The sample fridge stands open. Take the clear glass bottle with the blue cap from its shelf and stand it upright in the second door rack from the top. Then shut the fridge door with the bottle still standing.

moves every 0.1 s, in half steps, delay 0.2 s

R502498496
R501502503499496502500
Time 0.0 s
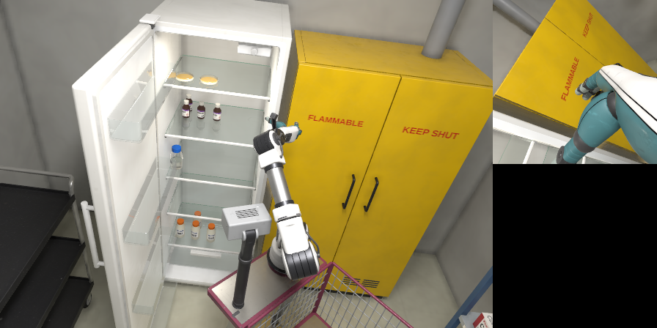C536 R554674557482515597597521514096t515488623i521606624m504606625r487607622e565722434

R502508510496488503500
R502518519492480503500
R498526526490474502500
R493534532489468504500
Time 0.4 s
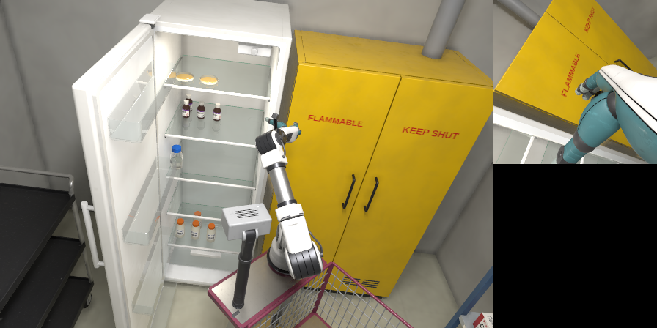C536 R553677560473518594594523523096t515488623i521606624m504606625r487607622e571721435

R488540537487466504500
R487544540487466504500
R482550545487464504500
R479554547488464505500e581470538
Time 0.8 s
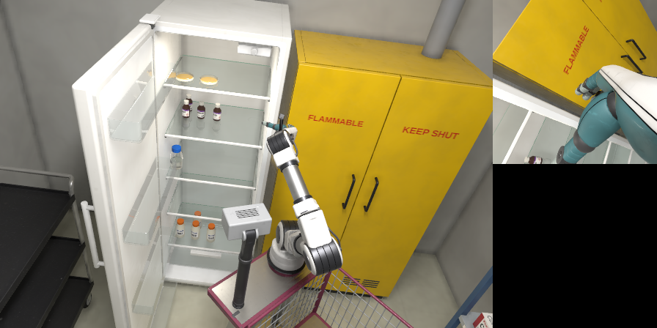C536 R550685567453524585587528540096t515488623i521606624m504606625r487607622e586716438

R476562553487464504500e579464548
R470566556489466504500e569462554
R463572560489466504500
R459576560491468504500
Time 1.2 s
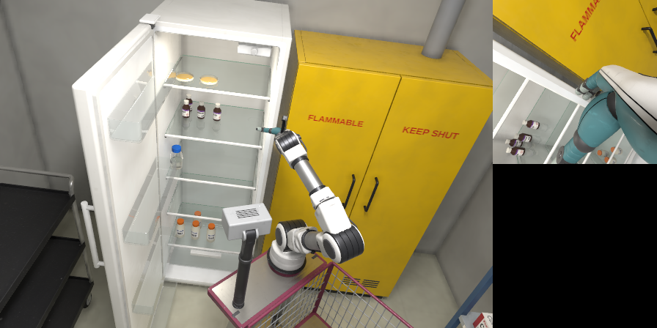C536 R542700579430529566572536560096t515488623i521606624m504606625r487607622e601709448

R455578558491468504500
R454578557494472504500
R454576557496476504500
R450578556496478504500
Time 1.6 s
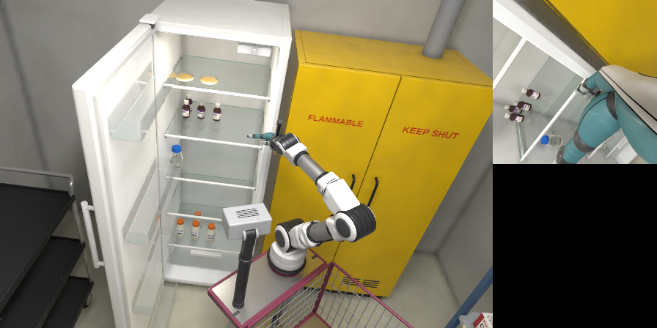C536 R532717591417531547556541572096t515488623i521606624m504606625r487607622e609700463

R449578553498480504500
R446580554501482503500
R448576550503484504500
R448576550504486502500
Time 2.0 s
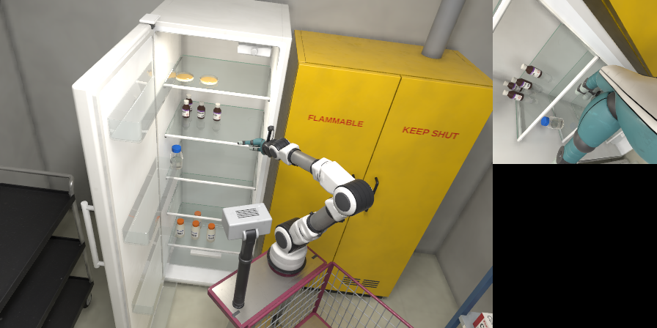C536 R520734603411529534544544578096t515488623i521606624m504606625r487607622e606689481

R447576552504486502500
R445576553505488503500
R443576552505490503500
R443576552508490502500
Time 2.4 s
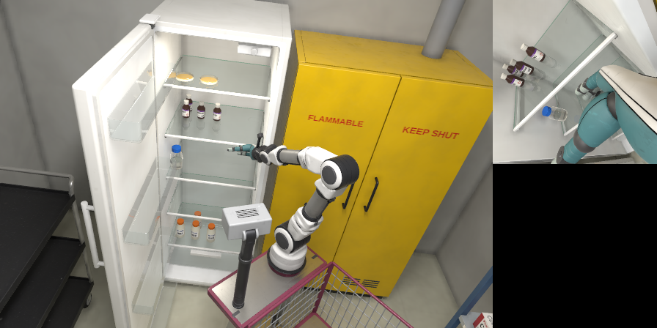C536 R510748612408527527536542583096t515488623i521606624m504606625r487607622e595681503

R444574555510490503500
R446570556510492503500
R445570557511494501500
R443568561513494500500
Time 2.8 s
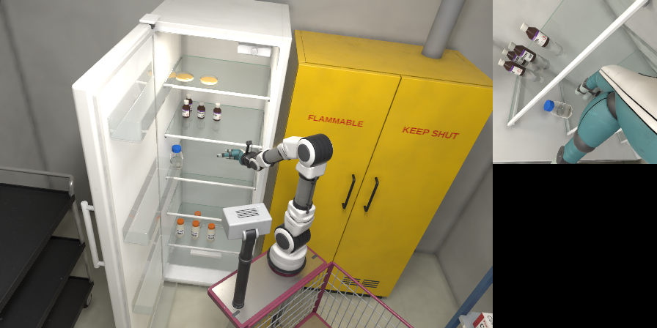C536 R497766625405524521529537588096t515488623i521606624m504606625r487607622e575679527

R442566563515496501500e412536615
R442562567518498500500
R443556570520500501500
R441552573521498499500
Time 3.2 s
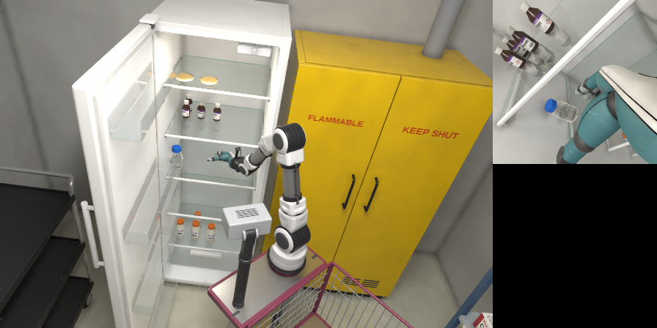C536 R486778637405522521527528592096t515488623i521606624m504606625r487607622e557685550

R442548576521500499500
R444544577521500499500
R440540575521502499500
R439536577519502498500e431572557
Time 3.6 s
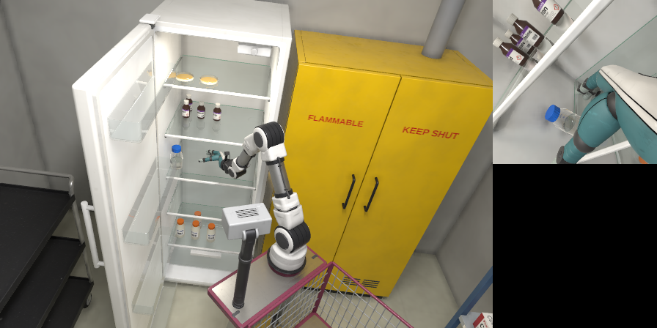C536 R472790656405520523526512596096t515488623i521606624m504606625r487607622e541698568

R440530571516502499500e438568547
R446524563512502499500e451562540
R459518547509502500500e465548530
R476506526
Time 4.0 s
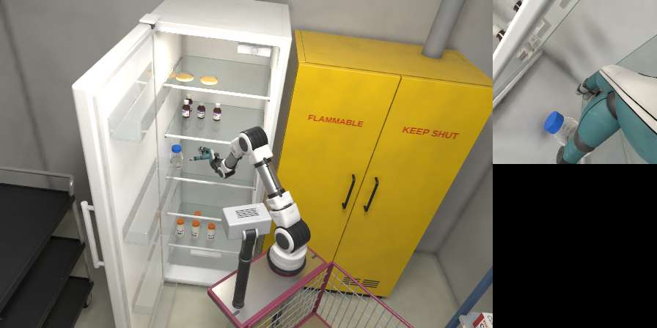C536 R461797670405518526527502596096t515488623i521606624m504606625r487607622e529713579

hold
R498496499
hold
hold
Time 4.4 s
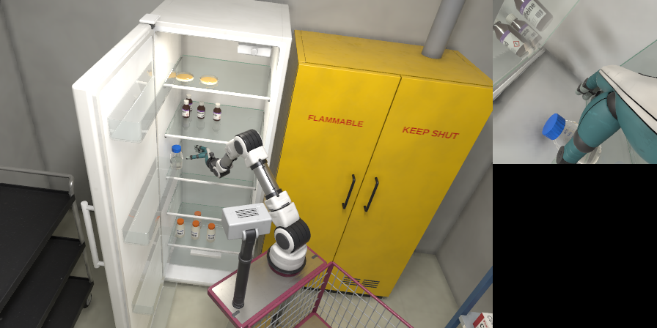C536 R458798673405517527527501596096t515488623i521606624m504606625r487607622e526716581

hold
hold
R500492496
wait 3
R484502510t500510501i500490501m500489500r500489500
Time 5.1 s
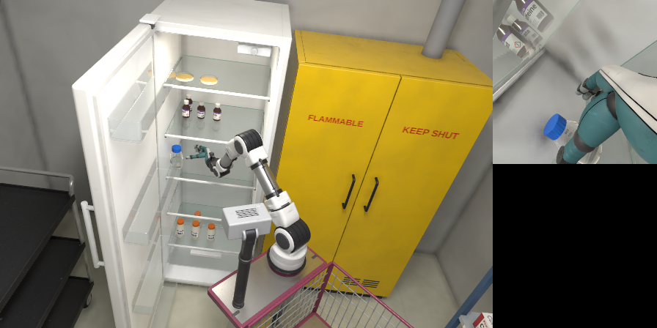C536 R458797673405517527527501596096t515488623i521606624m504606625r487607622e526716580

R468508524t500511501i500488501m500488500r500488500
R454512535502500501500t500507501i500494501m500489500r500489500
R450512538t500505500i500496500m500495500
R449512535t500510501i500495501
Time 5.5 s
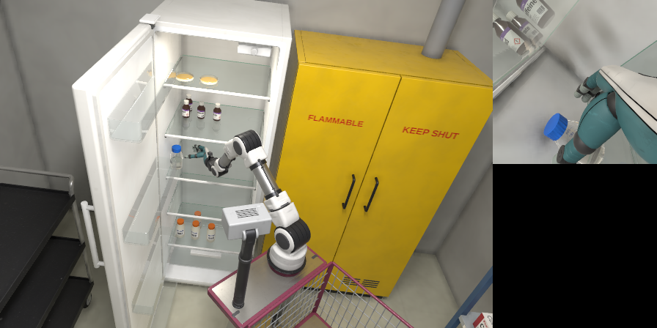C536 R453799677405517527527501596082t515498624i521595626m504595625r488595622e524720583

R450510529t500503500i500497500
R452508525t500510501i500496501m500496500e471540508
R454506520t500497499i500501499m500499500
R460504513m500501500
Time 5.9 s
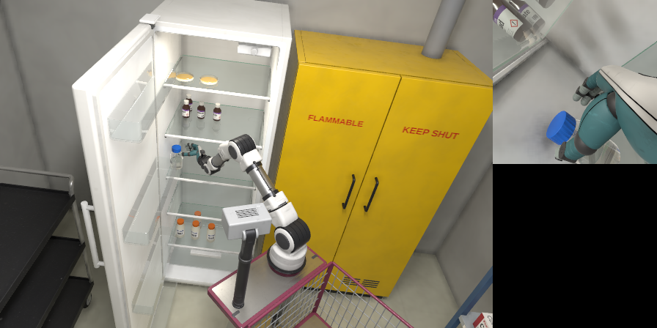C536 R443802684405517527527501596074t515504625i521592626m504593625r488594622e519729586

R466502510m500502500
R479500505
Rt500499500
hold
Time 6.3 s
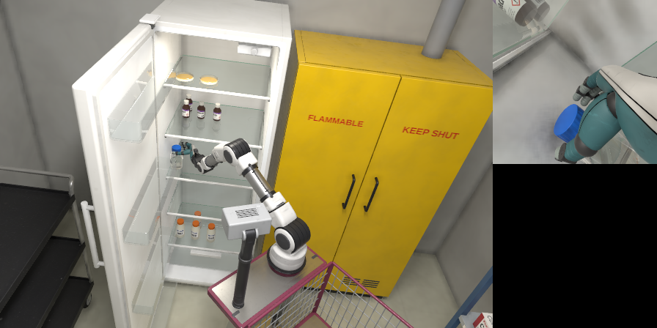C536 R435804687405517527527501596076t515501624i521592625m504593625r488594622e515734587

hold
Rt500514500i500487500m500488500r500489500
Rt500513500
Rt500512500i500488500m500488500r500489500
Rt500511500i500488500m500488500r500488500
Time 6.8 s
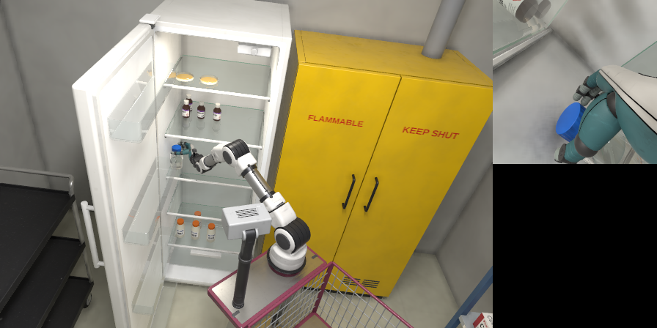C536 R435804687405517527527501596064t515507624i521586625m504587626r488588622e515734587

Rt500510500i500490500m500489500r500488500
Rt500503500i500499500m500501500r500497500
Rt502520496i500494498m500500498r500497499
Rt503536490i499486496m500495497r500494499
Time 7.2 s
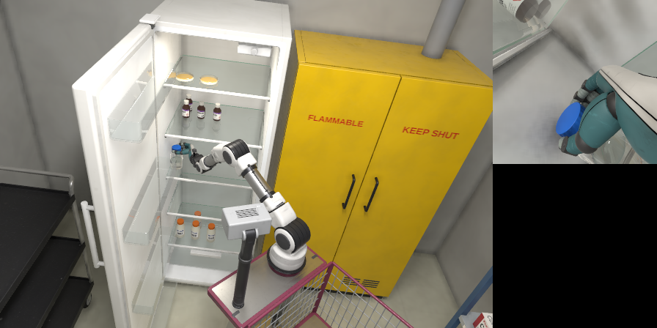C536 R435804687405517527527501596045t515514625i521574626m504574626r487578622e515734587

Rt504542486i499480495m500490497r500493498
Rt503538487i499479494
Rt503541485i500474493m501485496
R502496496500500500500
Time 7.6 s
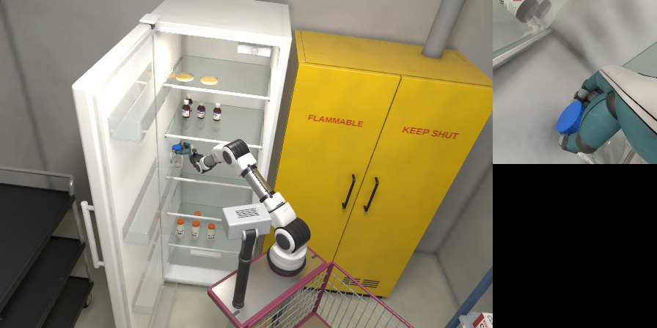C536 R435804687405517527527500596042t516518624i520575625m504576625r487579622e515734587

Rt503541485
R501496498m500486497
hold
R503488495t502541486i499477494m500487497
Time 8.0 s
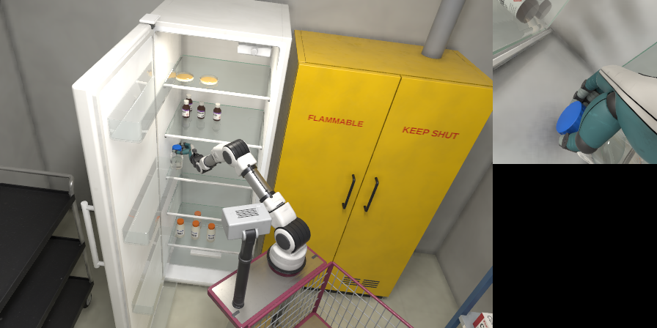C536 R435804687405517527527500596042t516518624i521574625m505575625r487579621e515734587

R509472491t502540486m500488497
R514460476t502538487i499478494r501494499
R523458453t502537488i499479495m500489497
R524462429t502536489
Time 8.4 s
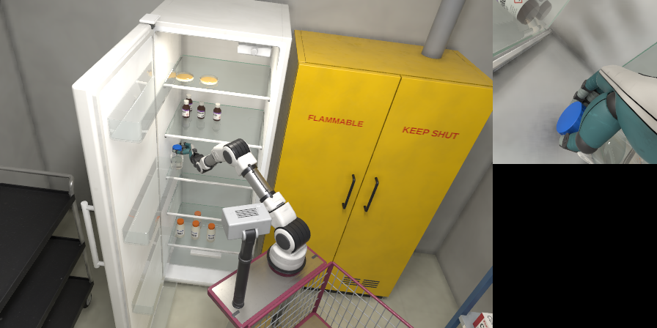C536 R436801686405517527527500596042t515518624i521574625m504575625r487579621e517730585

R528460413500498500500t503535489i500480495e512436448
R524456402m501489497r500495500
R519452400500496500500t503534490
R512444396
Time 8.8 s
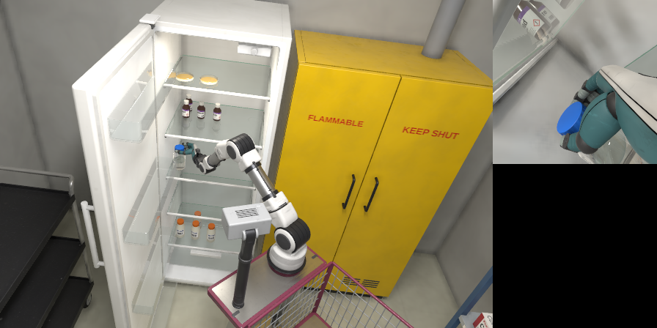C536 R442794671405517526527500596042t515518624i520574625m503575625r488578621e520716575

R507440401501496498500
R503430403501494498500
R502418411501492498500
R499408421500492500500
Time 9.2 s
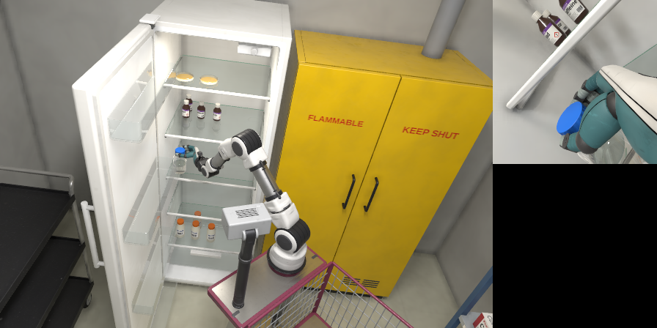C536 R444783651405518524525500597042t515517624i521574625m504575625r488579622e526703561

R495400433498492499500t502535489r500494499
R495394444499492497500
R494388450501492498500
R495388457501492498500t503536489i500479495
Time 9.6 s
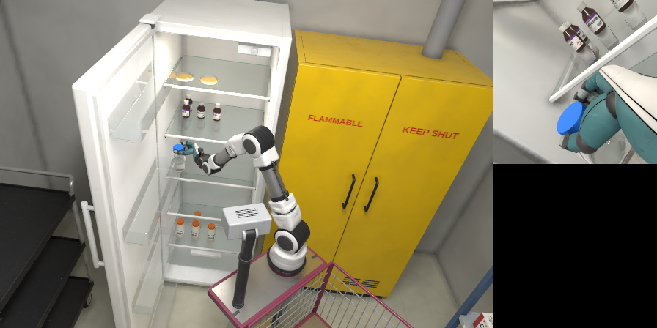C536 R444765636404518519519501598042t515517624i521574625m504575625r488578622e539691548

R495386460501490498500
R495384460501490498500
R494388459499490497500
R488394447499488497500
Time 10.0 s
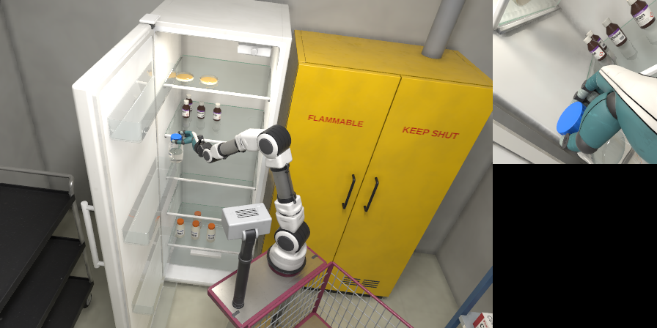C536 R443743627403520513513500599042t515518624i521574625m504575625r488578622e552684538

R485408432501484498500
R478434413501482498500
R474462400500482500500
R473492397500482500500
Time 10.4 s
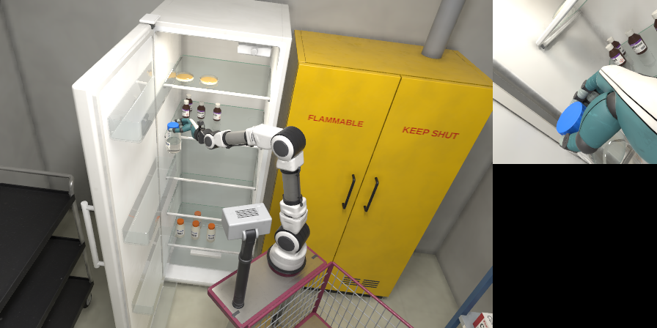C536 R440723615402522504504500600042t515518624i521574625m504575625r488578622e562680531

R473520406500484500500
R480532428500486500500
R486532444500490500500
R494522468
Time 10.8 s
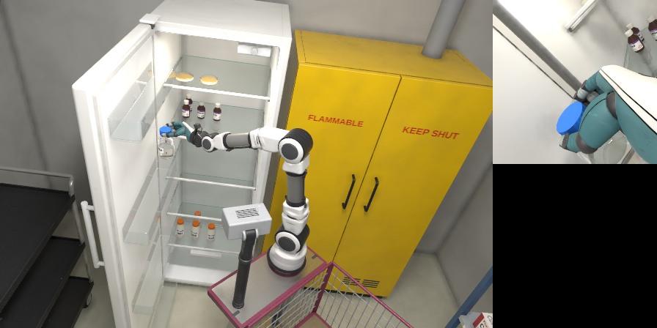C536 R435724595403522492492500600042t515517624i521574625m504575625r488578622e564680528

R496510485500498500500
hold
R501496498
hold
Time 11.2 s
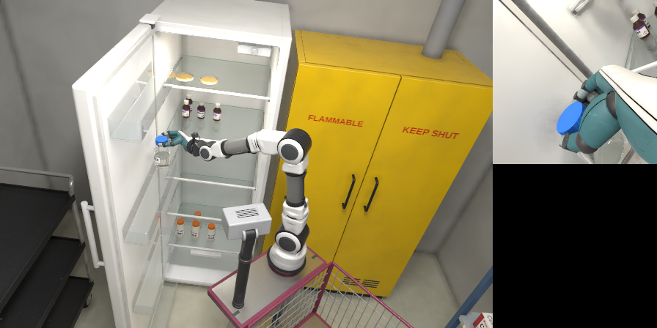C536 R433728590403522489489500599042t515517624i521574625m504575625r488578622e563680528

R501504498
R500522496
R500540496
R501552498
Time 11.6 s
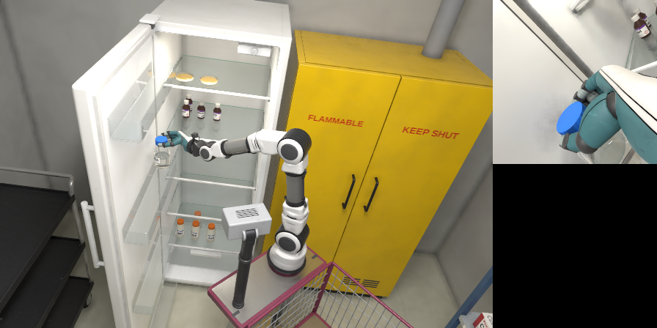C536 R433730589403522489489500599042t515517624i521574625m504575625r488578622e563680528

R501556498
R501560498
R502550496
R501538498e473506505
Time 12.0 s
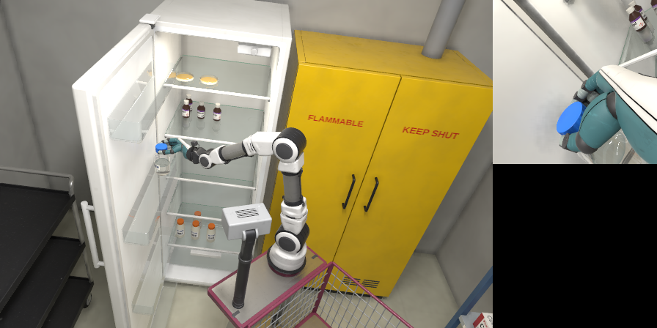C536 R433741589403522489489500599042t515517624i521574625m504575625r488578622e557681531

R502524496
R500518496
R501508498
R501502498t502535489i499480495
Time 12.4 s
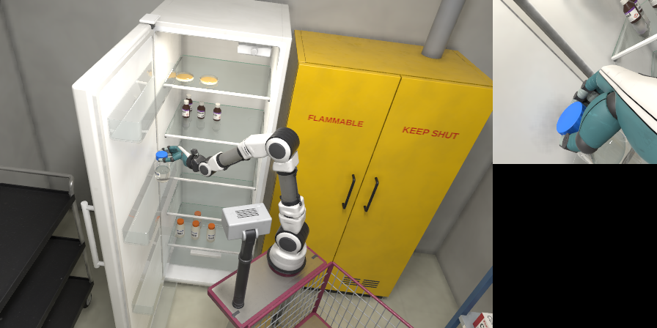C536 R433749589403522489489500599042t515517624i521574625m504575625r488578622e553683532

hold
hold
R501496498
hold
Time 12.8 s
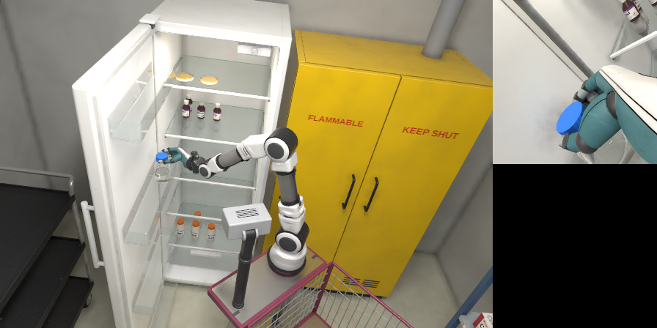C536 R433750589403522489489500599042t515517624i520574625m504575625r488578622e552683532

hold
hold
Rt500522495i500487497m501493498r500497500
Rt500504500i500498500m500499500r500499500
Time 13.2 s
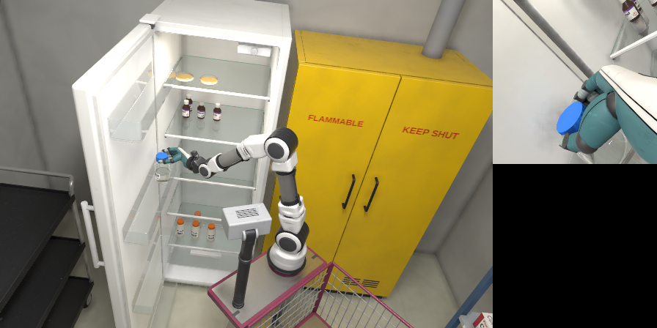C536 R433750589403522489489500599042t515517624i520574625m504575625r488578622e552683532

Rt500498500i500502500m500502500r500502500
Rt500497500i500504500m500504500r500504500
R499498497t500493499i500508500m500508500r500509500
Rt500481499i500520500m500519500r500518500
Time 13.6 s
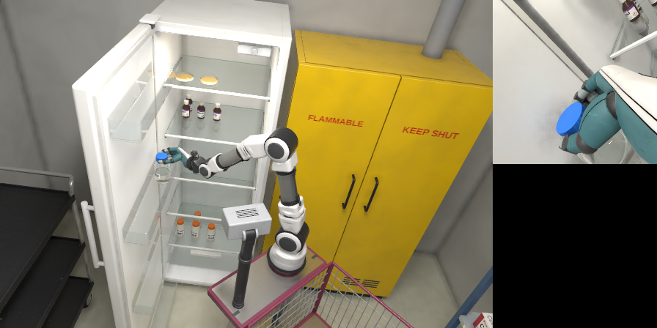C536 R433750589403522489489500599047t515514625i520576625m504577625r488579622e552683532

Rt501481499i500516500m500514500r500513500
Rt500490500r500506500
Rt500500501
Rt500504501i501500500
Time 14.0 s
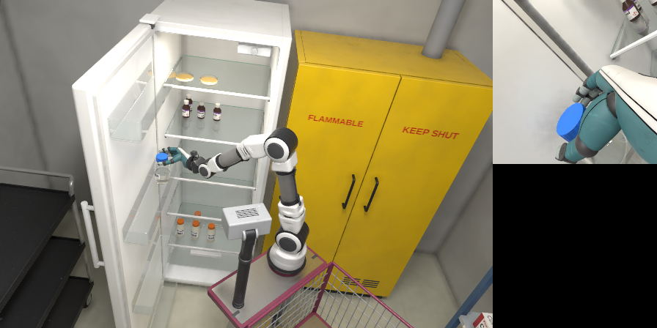C536 R433750589403522489489500599082t515497624i520594625m504593625r488595622e552683532

hold
hold
R516486499t500490499i500510499m500511500r500510500
R533474501501498498500t500488498i500512499m500513500
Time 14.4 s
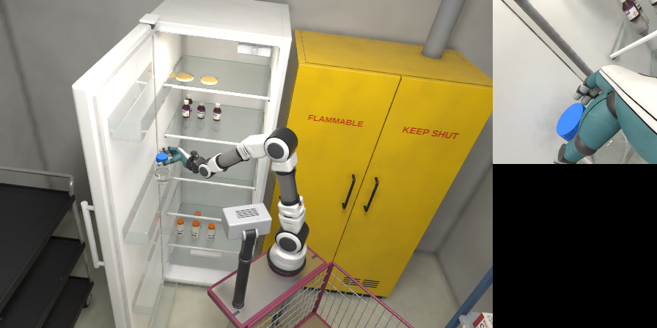C536 R433750589403522489489500599079t515499625i521594625m504593625r488594622e552683532

R543460495503494495500r500509499
R543454486508492488500r500505499
R544444475515488483500t500499500
R545438464521486479500
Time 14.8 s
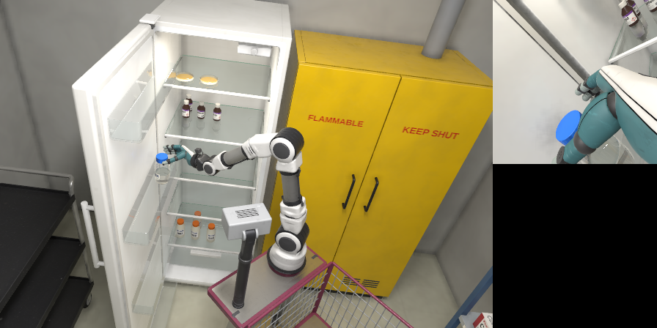C536 R439745589404524487486499599096t515488623i521606624m504606625r488604622e562680529

R542440456524484479500
R536444451525484477500
R529448445525486477500
R525448441525486477500
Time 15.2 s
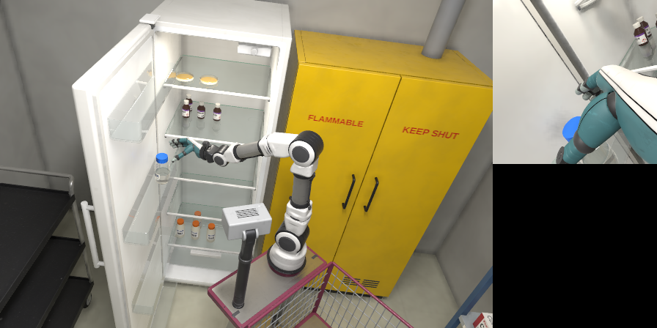C536 R448734582410540482475487596096t515488623i521606624m504606625r488607621e579678520

R522450437527486478500
R521454436527486478500
R516454432527486478500
R513458433527486478500
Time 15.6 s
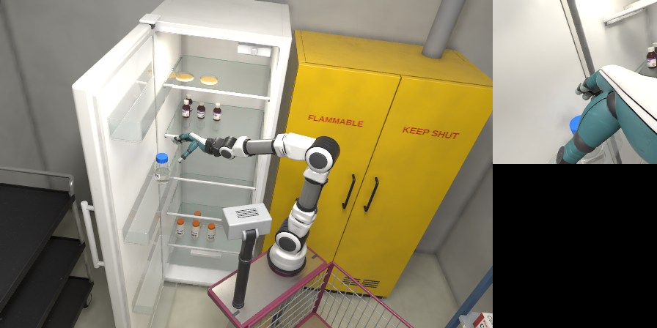C536 R454725570420558483463475589096t515488623i521606624m504606625r488607621e591679513

R510460431529486479500
R508462426530486479500
R504462424532488480500
R502466425531490482500
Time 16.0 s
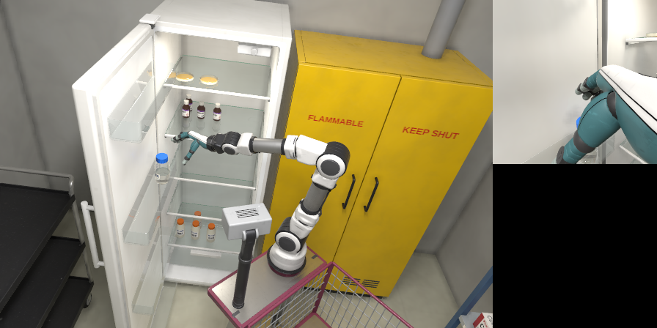C536 R457716555433574491448463577096t515488623i521606624m504606625r488607621e597680508

R500468424531490482500e509504482
R498470423532492485500e505504485
R494472423532492485500e500502482
R491474420534492486500e494502481
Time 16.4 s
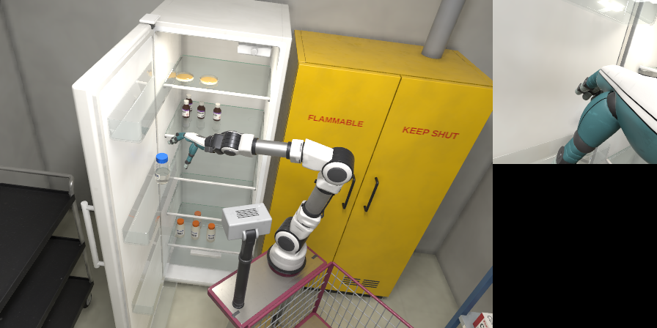C536 R458711542442582502439455566096t515488623i521606624m504606625r488607621e600682503

R489478419534492486500
R488480420535492488500
R487482422534492490500
R486482421534492490500
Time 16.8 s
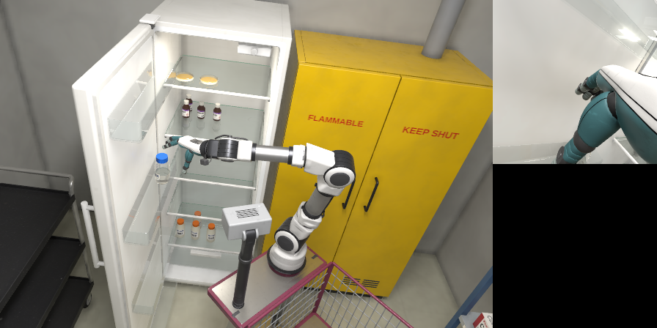C536 R456706527450584520431447550096t515488623i521606624m504606625r488607621e598682500

R484484420534492490500
R482486420536490491500
R480488423535488493500
R478490422535486493500
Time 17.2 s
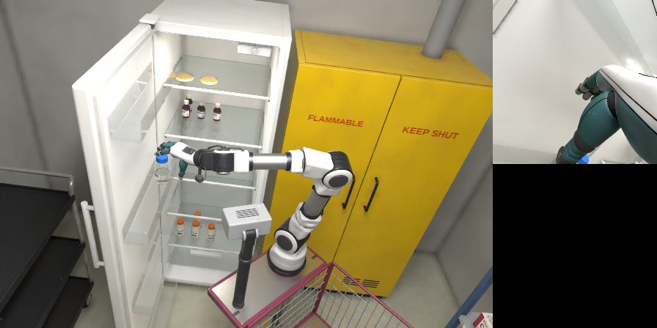C536 R453703511454580538425442532096t515488623i521606624m504606625r488607621e593681499

R478492427532484494500
R478494428532484494500
R477496430530480493500
R474496431530478493500
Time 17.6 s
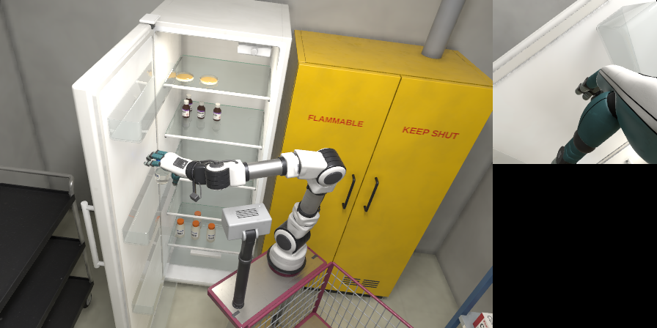C536 R448701495453570554419441506096t515488623i521606624m504606625r488607621e585680502

R473496433528476494500
R470496438527474495500
R469498442525474495500e412504574
R464500442525472495500e406512563
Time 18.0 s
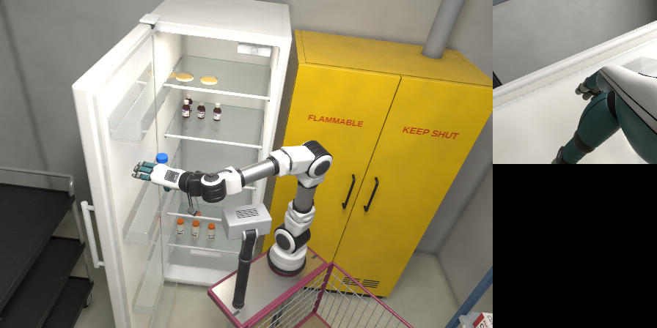C536 R443700483448562559418446484096t515488623i521606624m504606625r488607621e571679514

R456504440526472493500e405518547
R450508444523472494500e411522531
R441512444523472494500e411526522
R434514445522470496500e410532515
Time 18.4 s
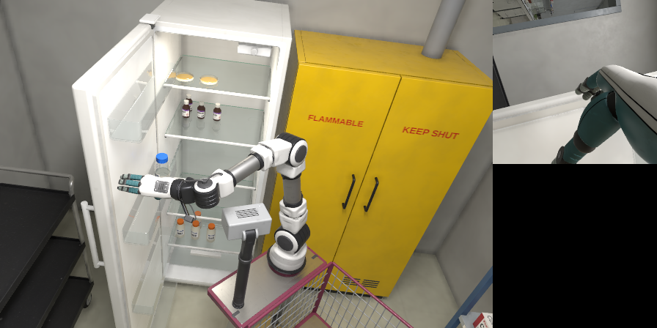C536 R434700472439554559421455459096t515488623i521606624m504606625r488607621e552682524

R425516449522470496500e410536511
R416518454523470498500e411540507
R408524461522470500500e412546505
R404528468521472502500e416548503
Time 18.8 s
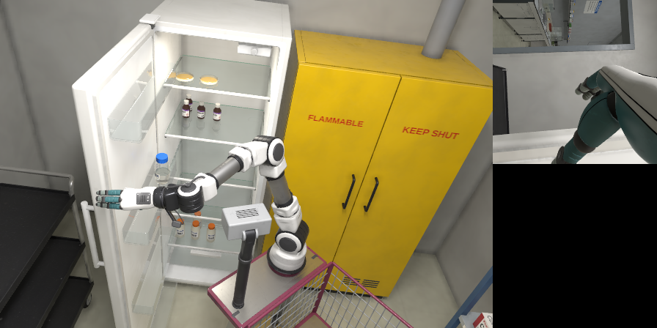C536 R417704459428546552432468434096t515488623i521606624m504606625r488607621e532690526

R400532481521474506500e420550503
R400534495522480509500e426552501
R405534515524488510500
R410534533524498510500
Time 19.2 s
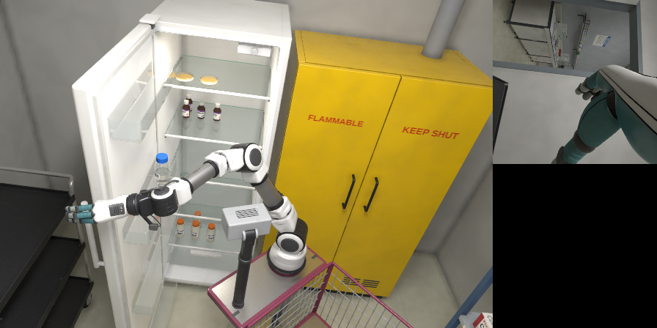C536 R396710455419536546445478419096t515488623i521606624m504606625r488607621e515700526

R435530546522510509500
R464524549519518507500
R490512542516520504500
R504506533511518501500
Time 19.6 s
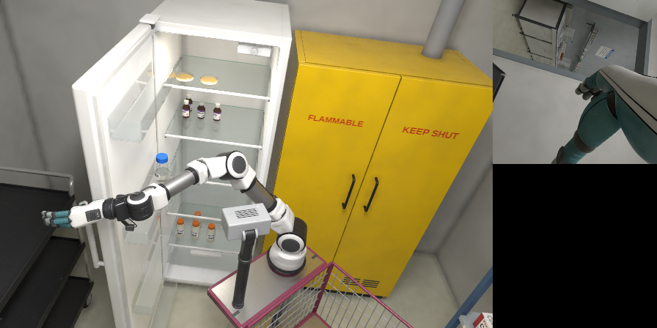C536 R382716462419525553443487419096t515488623i521606624m504606625r488607621e508707524

R508498515
hold
R504496500
hold
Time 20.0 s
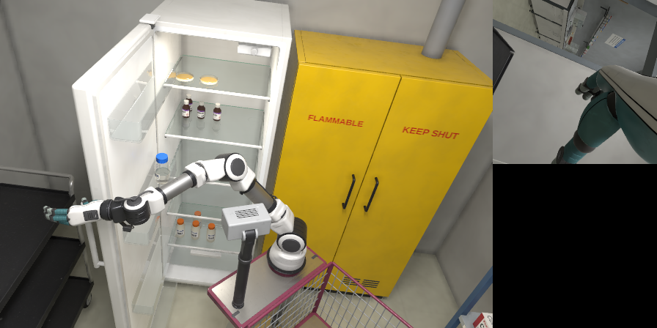C536 R381718468424521562436492424096t515488623i521606624m504606625r488607621e508706523

R504496500500502500500
R507498504501504498500
R512498508501508498500
R516498513501510498500
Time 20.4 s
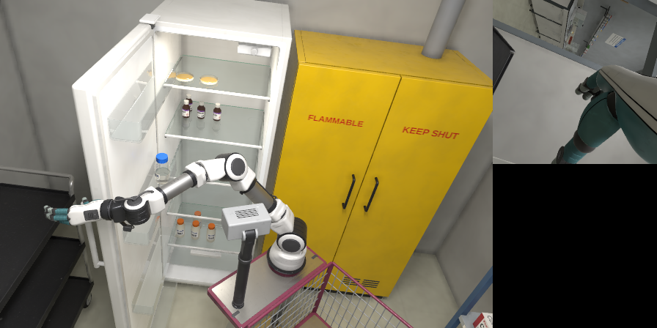C536 R382718468425521562435492424096t515488623i521606624m504606625r488607621e508706523

R519498512500510496500e504498502
R523498512498510495500
R526498511498510495500t500496499
R532496507496510494500t500496499
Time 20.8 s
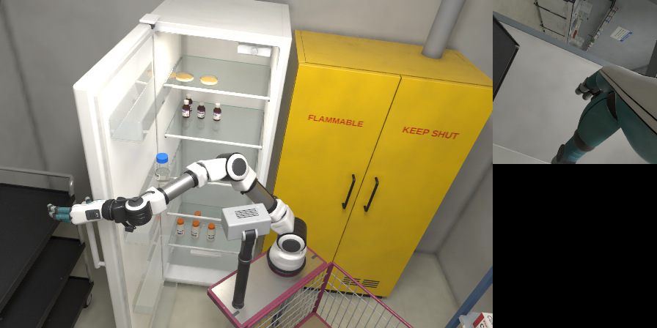C536 R385718471430523568430494429096t515490624i521606624m504606625r488607621e509705523

R537496507496510491500
R546494507496512491500t500497499
R555494507494512490500
R564492505492514489500t499497499
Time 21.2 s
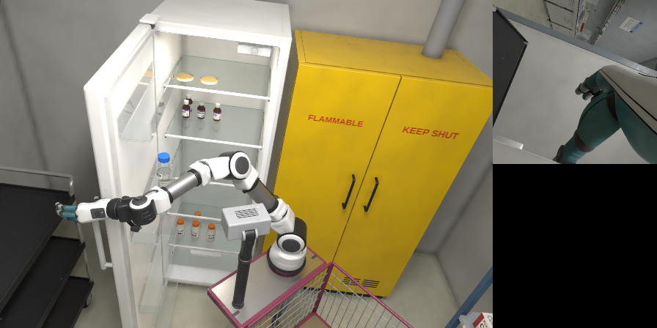C536 R391719473436528571425496434096t516489623i521606624m504606625r488607621e513702522

R572490509490518488500
R581488512490520488500e538474504
R589488515490524488500
R594488522487528489500
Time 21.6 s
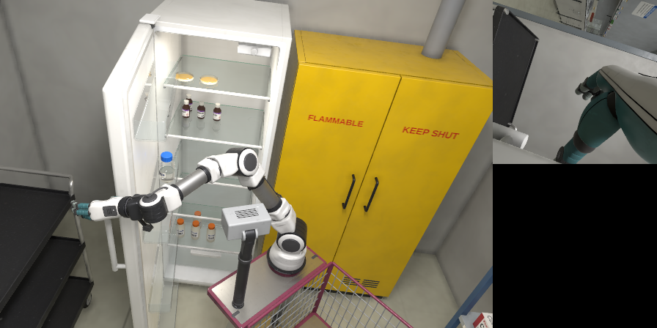C536 R405718475446537576418498443096t515487623i521606624m504606625r488607621e521696522

R596486528487532489500
R594484536488536492500
R591486537490536493500e546476498
R585486540489534495500e544480502
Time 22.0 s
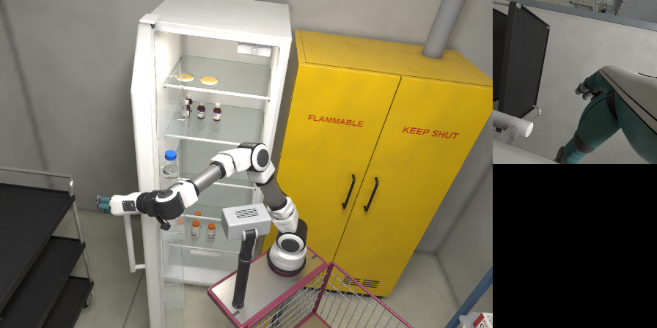C536 R424717481465546582408500461096t515489623i521606624m504606625r488607621e532690522

R582488546489536495500t500499500e546480503
R579486548490536497500t500499500
R577486552490536497500t499500500
R574486553490536497500t500499500
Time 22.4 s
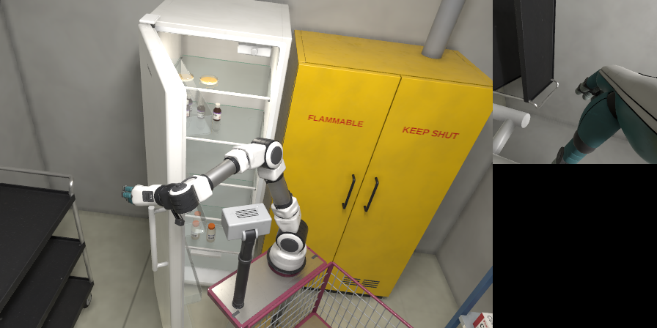C536 R444714491490554583401501488096t515487623i521606624m504606625r488607621e542685522

R574488557490536497500t499499500
R573488559491536496500
R574488562491536496500
R573488563493536496500
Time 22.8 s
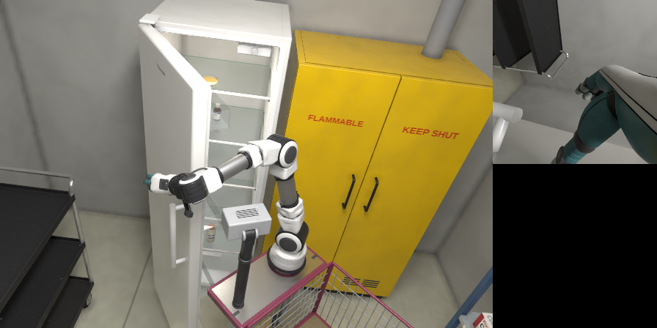C536 R458713502510560580401502510096t516489623i521606624m504606625r488607621e556681521

R575490569493536496500
R574492571494534495500
R576492571496532496500
R577492574496530496500
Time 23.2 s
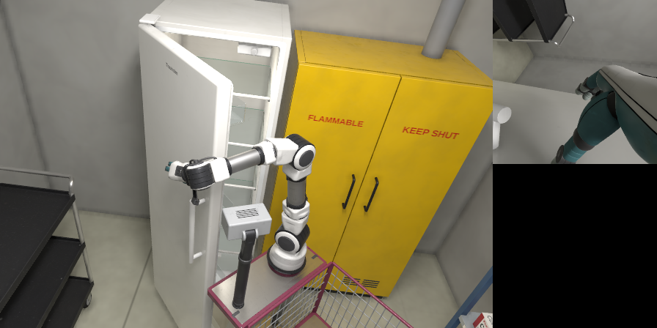C536 R474711515531563571406506535096t516488623i521606624m504606625r488607621e571679515

R576492571496524496500
R575494573497520496500e569510443
R575494573497514496500t498499500
R575494578496508498500
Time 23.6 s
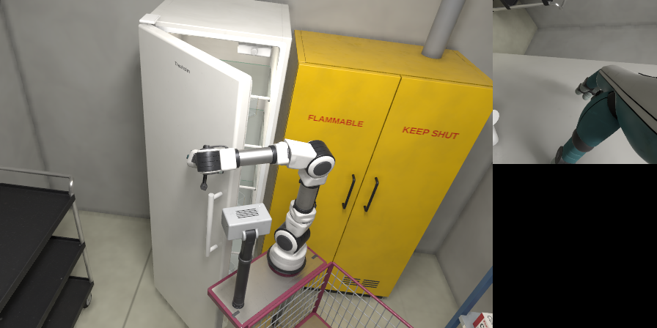C536 R490711531546564561416511552096t516488623i521606624m504606625r488607621e586680504

R574494580496500498500
R572496585496496498500t500501500
R568496588497492501500r497498501
R564496588499490502500
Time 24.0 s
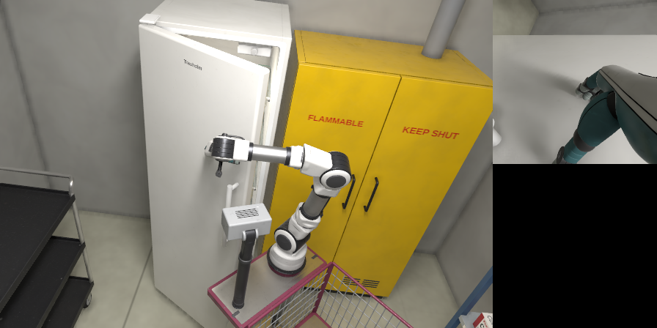C536 R507710549549565557418514555096t514487623i521606624m504606625r489608621e599683495

R557496587500488500500r498498501
R550496583500488500500
R544498578502488501500
R536498572502488501500
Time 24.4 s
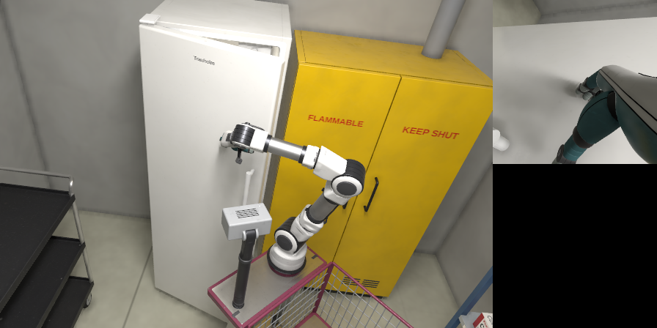C536 R519710568544566561413515548096t515488623i521606624m504606625r487606622e609686493

R530498566503488499500r501501500
R525498557503490499500
R522498549504492502500
R515498541504494502500
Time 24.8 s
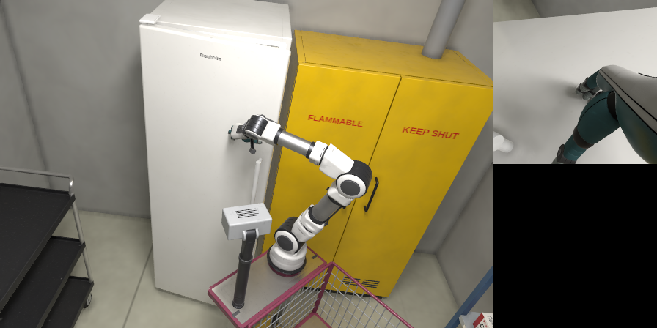C536 R525710581540566564410514541096t515488623i521606624m504606625r487606622e613687495

R510498534502494501500
R508498524
R507498517
R503498508503498499500
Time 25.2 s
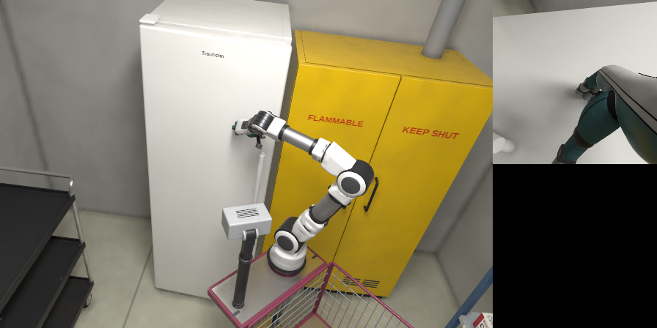C536 R528710590536565567408513537096t515488623i521606624m504606625r488607622e613687497

hold
hold
hold
hold
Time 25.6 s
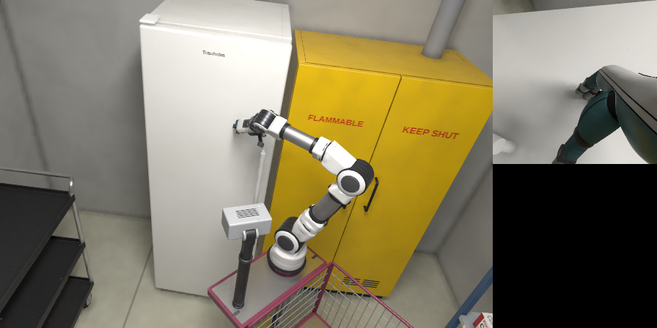C536 R528710593535564568408513536096t515488623i521606624m504606625r488607622e614686497

hold
R500498496
hold
hold
hold
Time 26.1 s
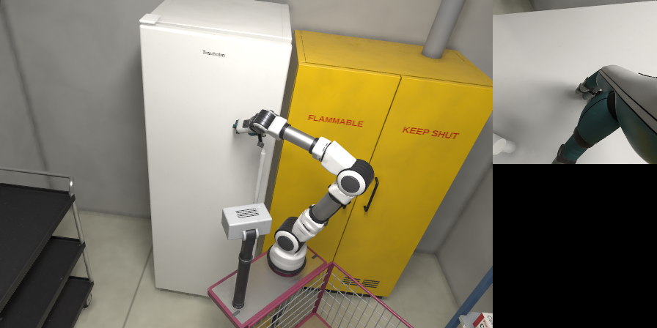C536 R528710592535564568408513536096t515488623i521606624m504606625r488607622e614687497

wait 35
R501498498
R503498504
R503498508500498500500
R503498508
R504498509
R503496508
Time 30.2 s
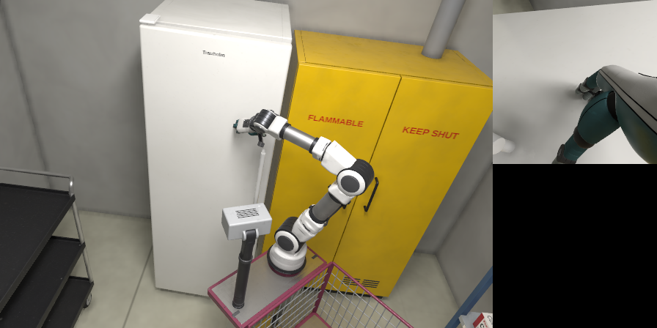C536 R528710594535564568407513535096t515488623i521606624m504606625r488607622e614686497

R503496508502498501500
R503498508
R504498506
R504498506
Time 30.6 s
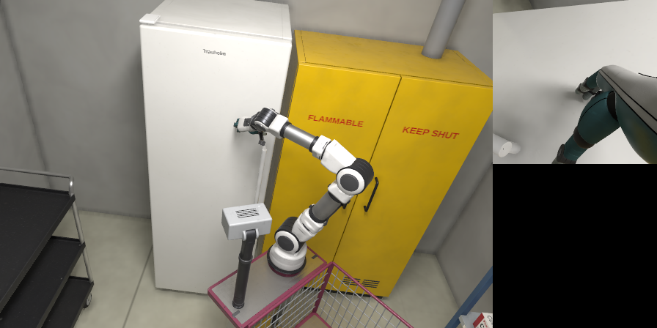C536 R529710597534564569407512534096t515488623i521606624m504606625r488607622e614686498

R504496506
R503498508
R500498509
R500498509
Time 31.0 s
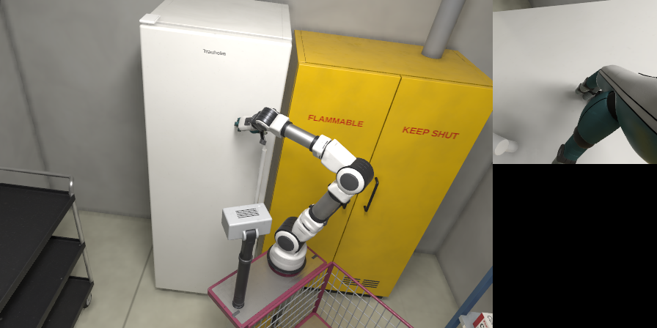C536 R530710599534564569407512534096t515488623i521606624m504606625r488607622e613686499

R501498512500500500500
R501498498500500500500r497503499
R503500495r496504499
Rr496505499
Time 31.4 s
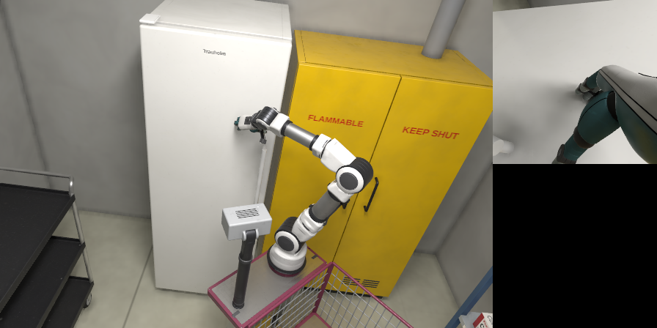C536 R529710600532564570406512533096t515488623i521606624m504606625r491603622e613686499

Rr496503499
Rr496503499
hold
Rr496504499
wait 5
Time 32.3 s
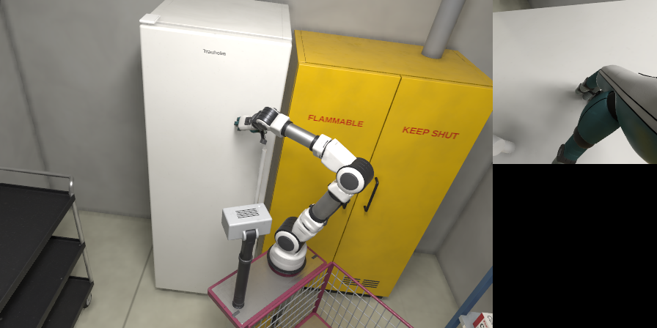C536 R529710599533564570406512533096t515488623i521606624m504606625r488606622e613686499

hold
Rr496505499
hold
hold
hold
hold
hold
Rr495505499
hold
hold
hold
hold
Rr495506498
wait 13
Rr496506498
hold
R503496495
R506488479
R511478456
R515468434500502500500r501498500
R517464421r503495501
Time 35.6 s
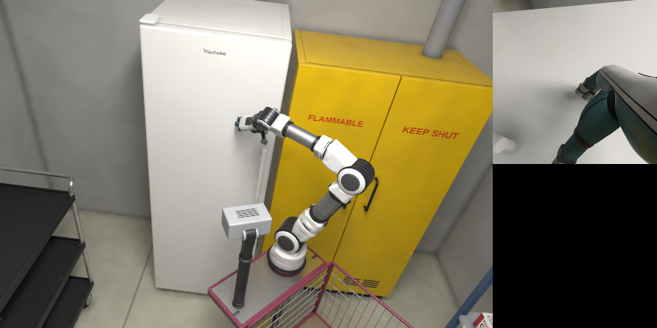C536 R531708595533564569406512533096t515488623i521606624m504606625r484612620e615687497

R517464421r503495502
R515466425r502497501
R512474441
R508480457
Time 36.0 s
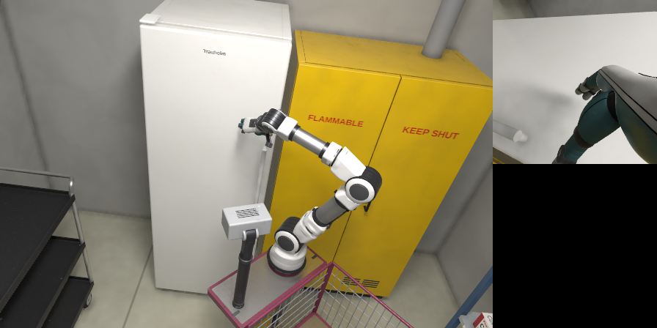C536 R534702580533564569407512534096t515488623i521606624m504606625r487607621e622691491

R504488478
hold
hold
hold
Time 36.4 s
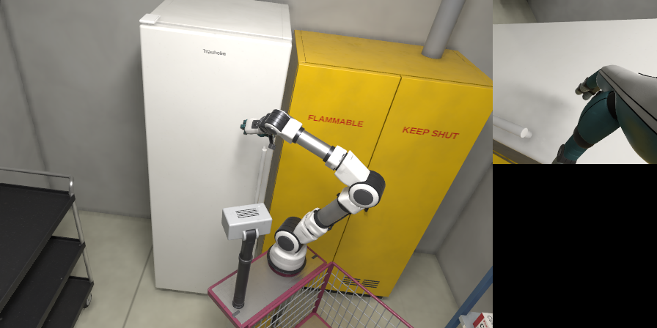C536 R535699575533564569407512534096t515488623i521606624m504606625r487607621e623692490

hold
hold
hold
hold
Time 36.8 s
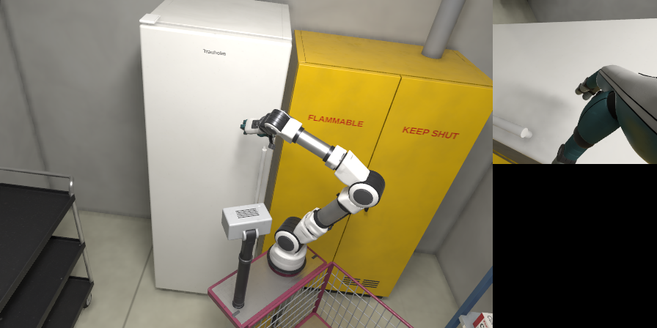C536 R535699575534564569407512534096t515488623i521606624m504606625r487607621e623692490

hold
hold
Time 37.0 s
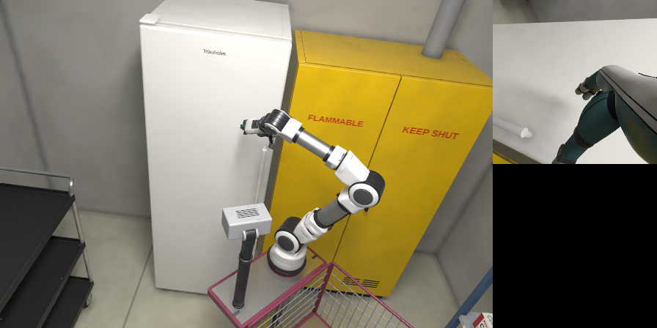C536 R535699575534564569407512534096t515488623i521606624m504606625r487607621e623692490

hold
hold
hold
hold
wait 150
done
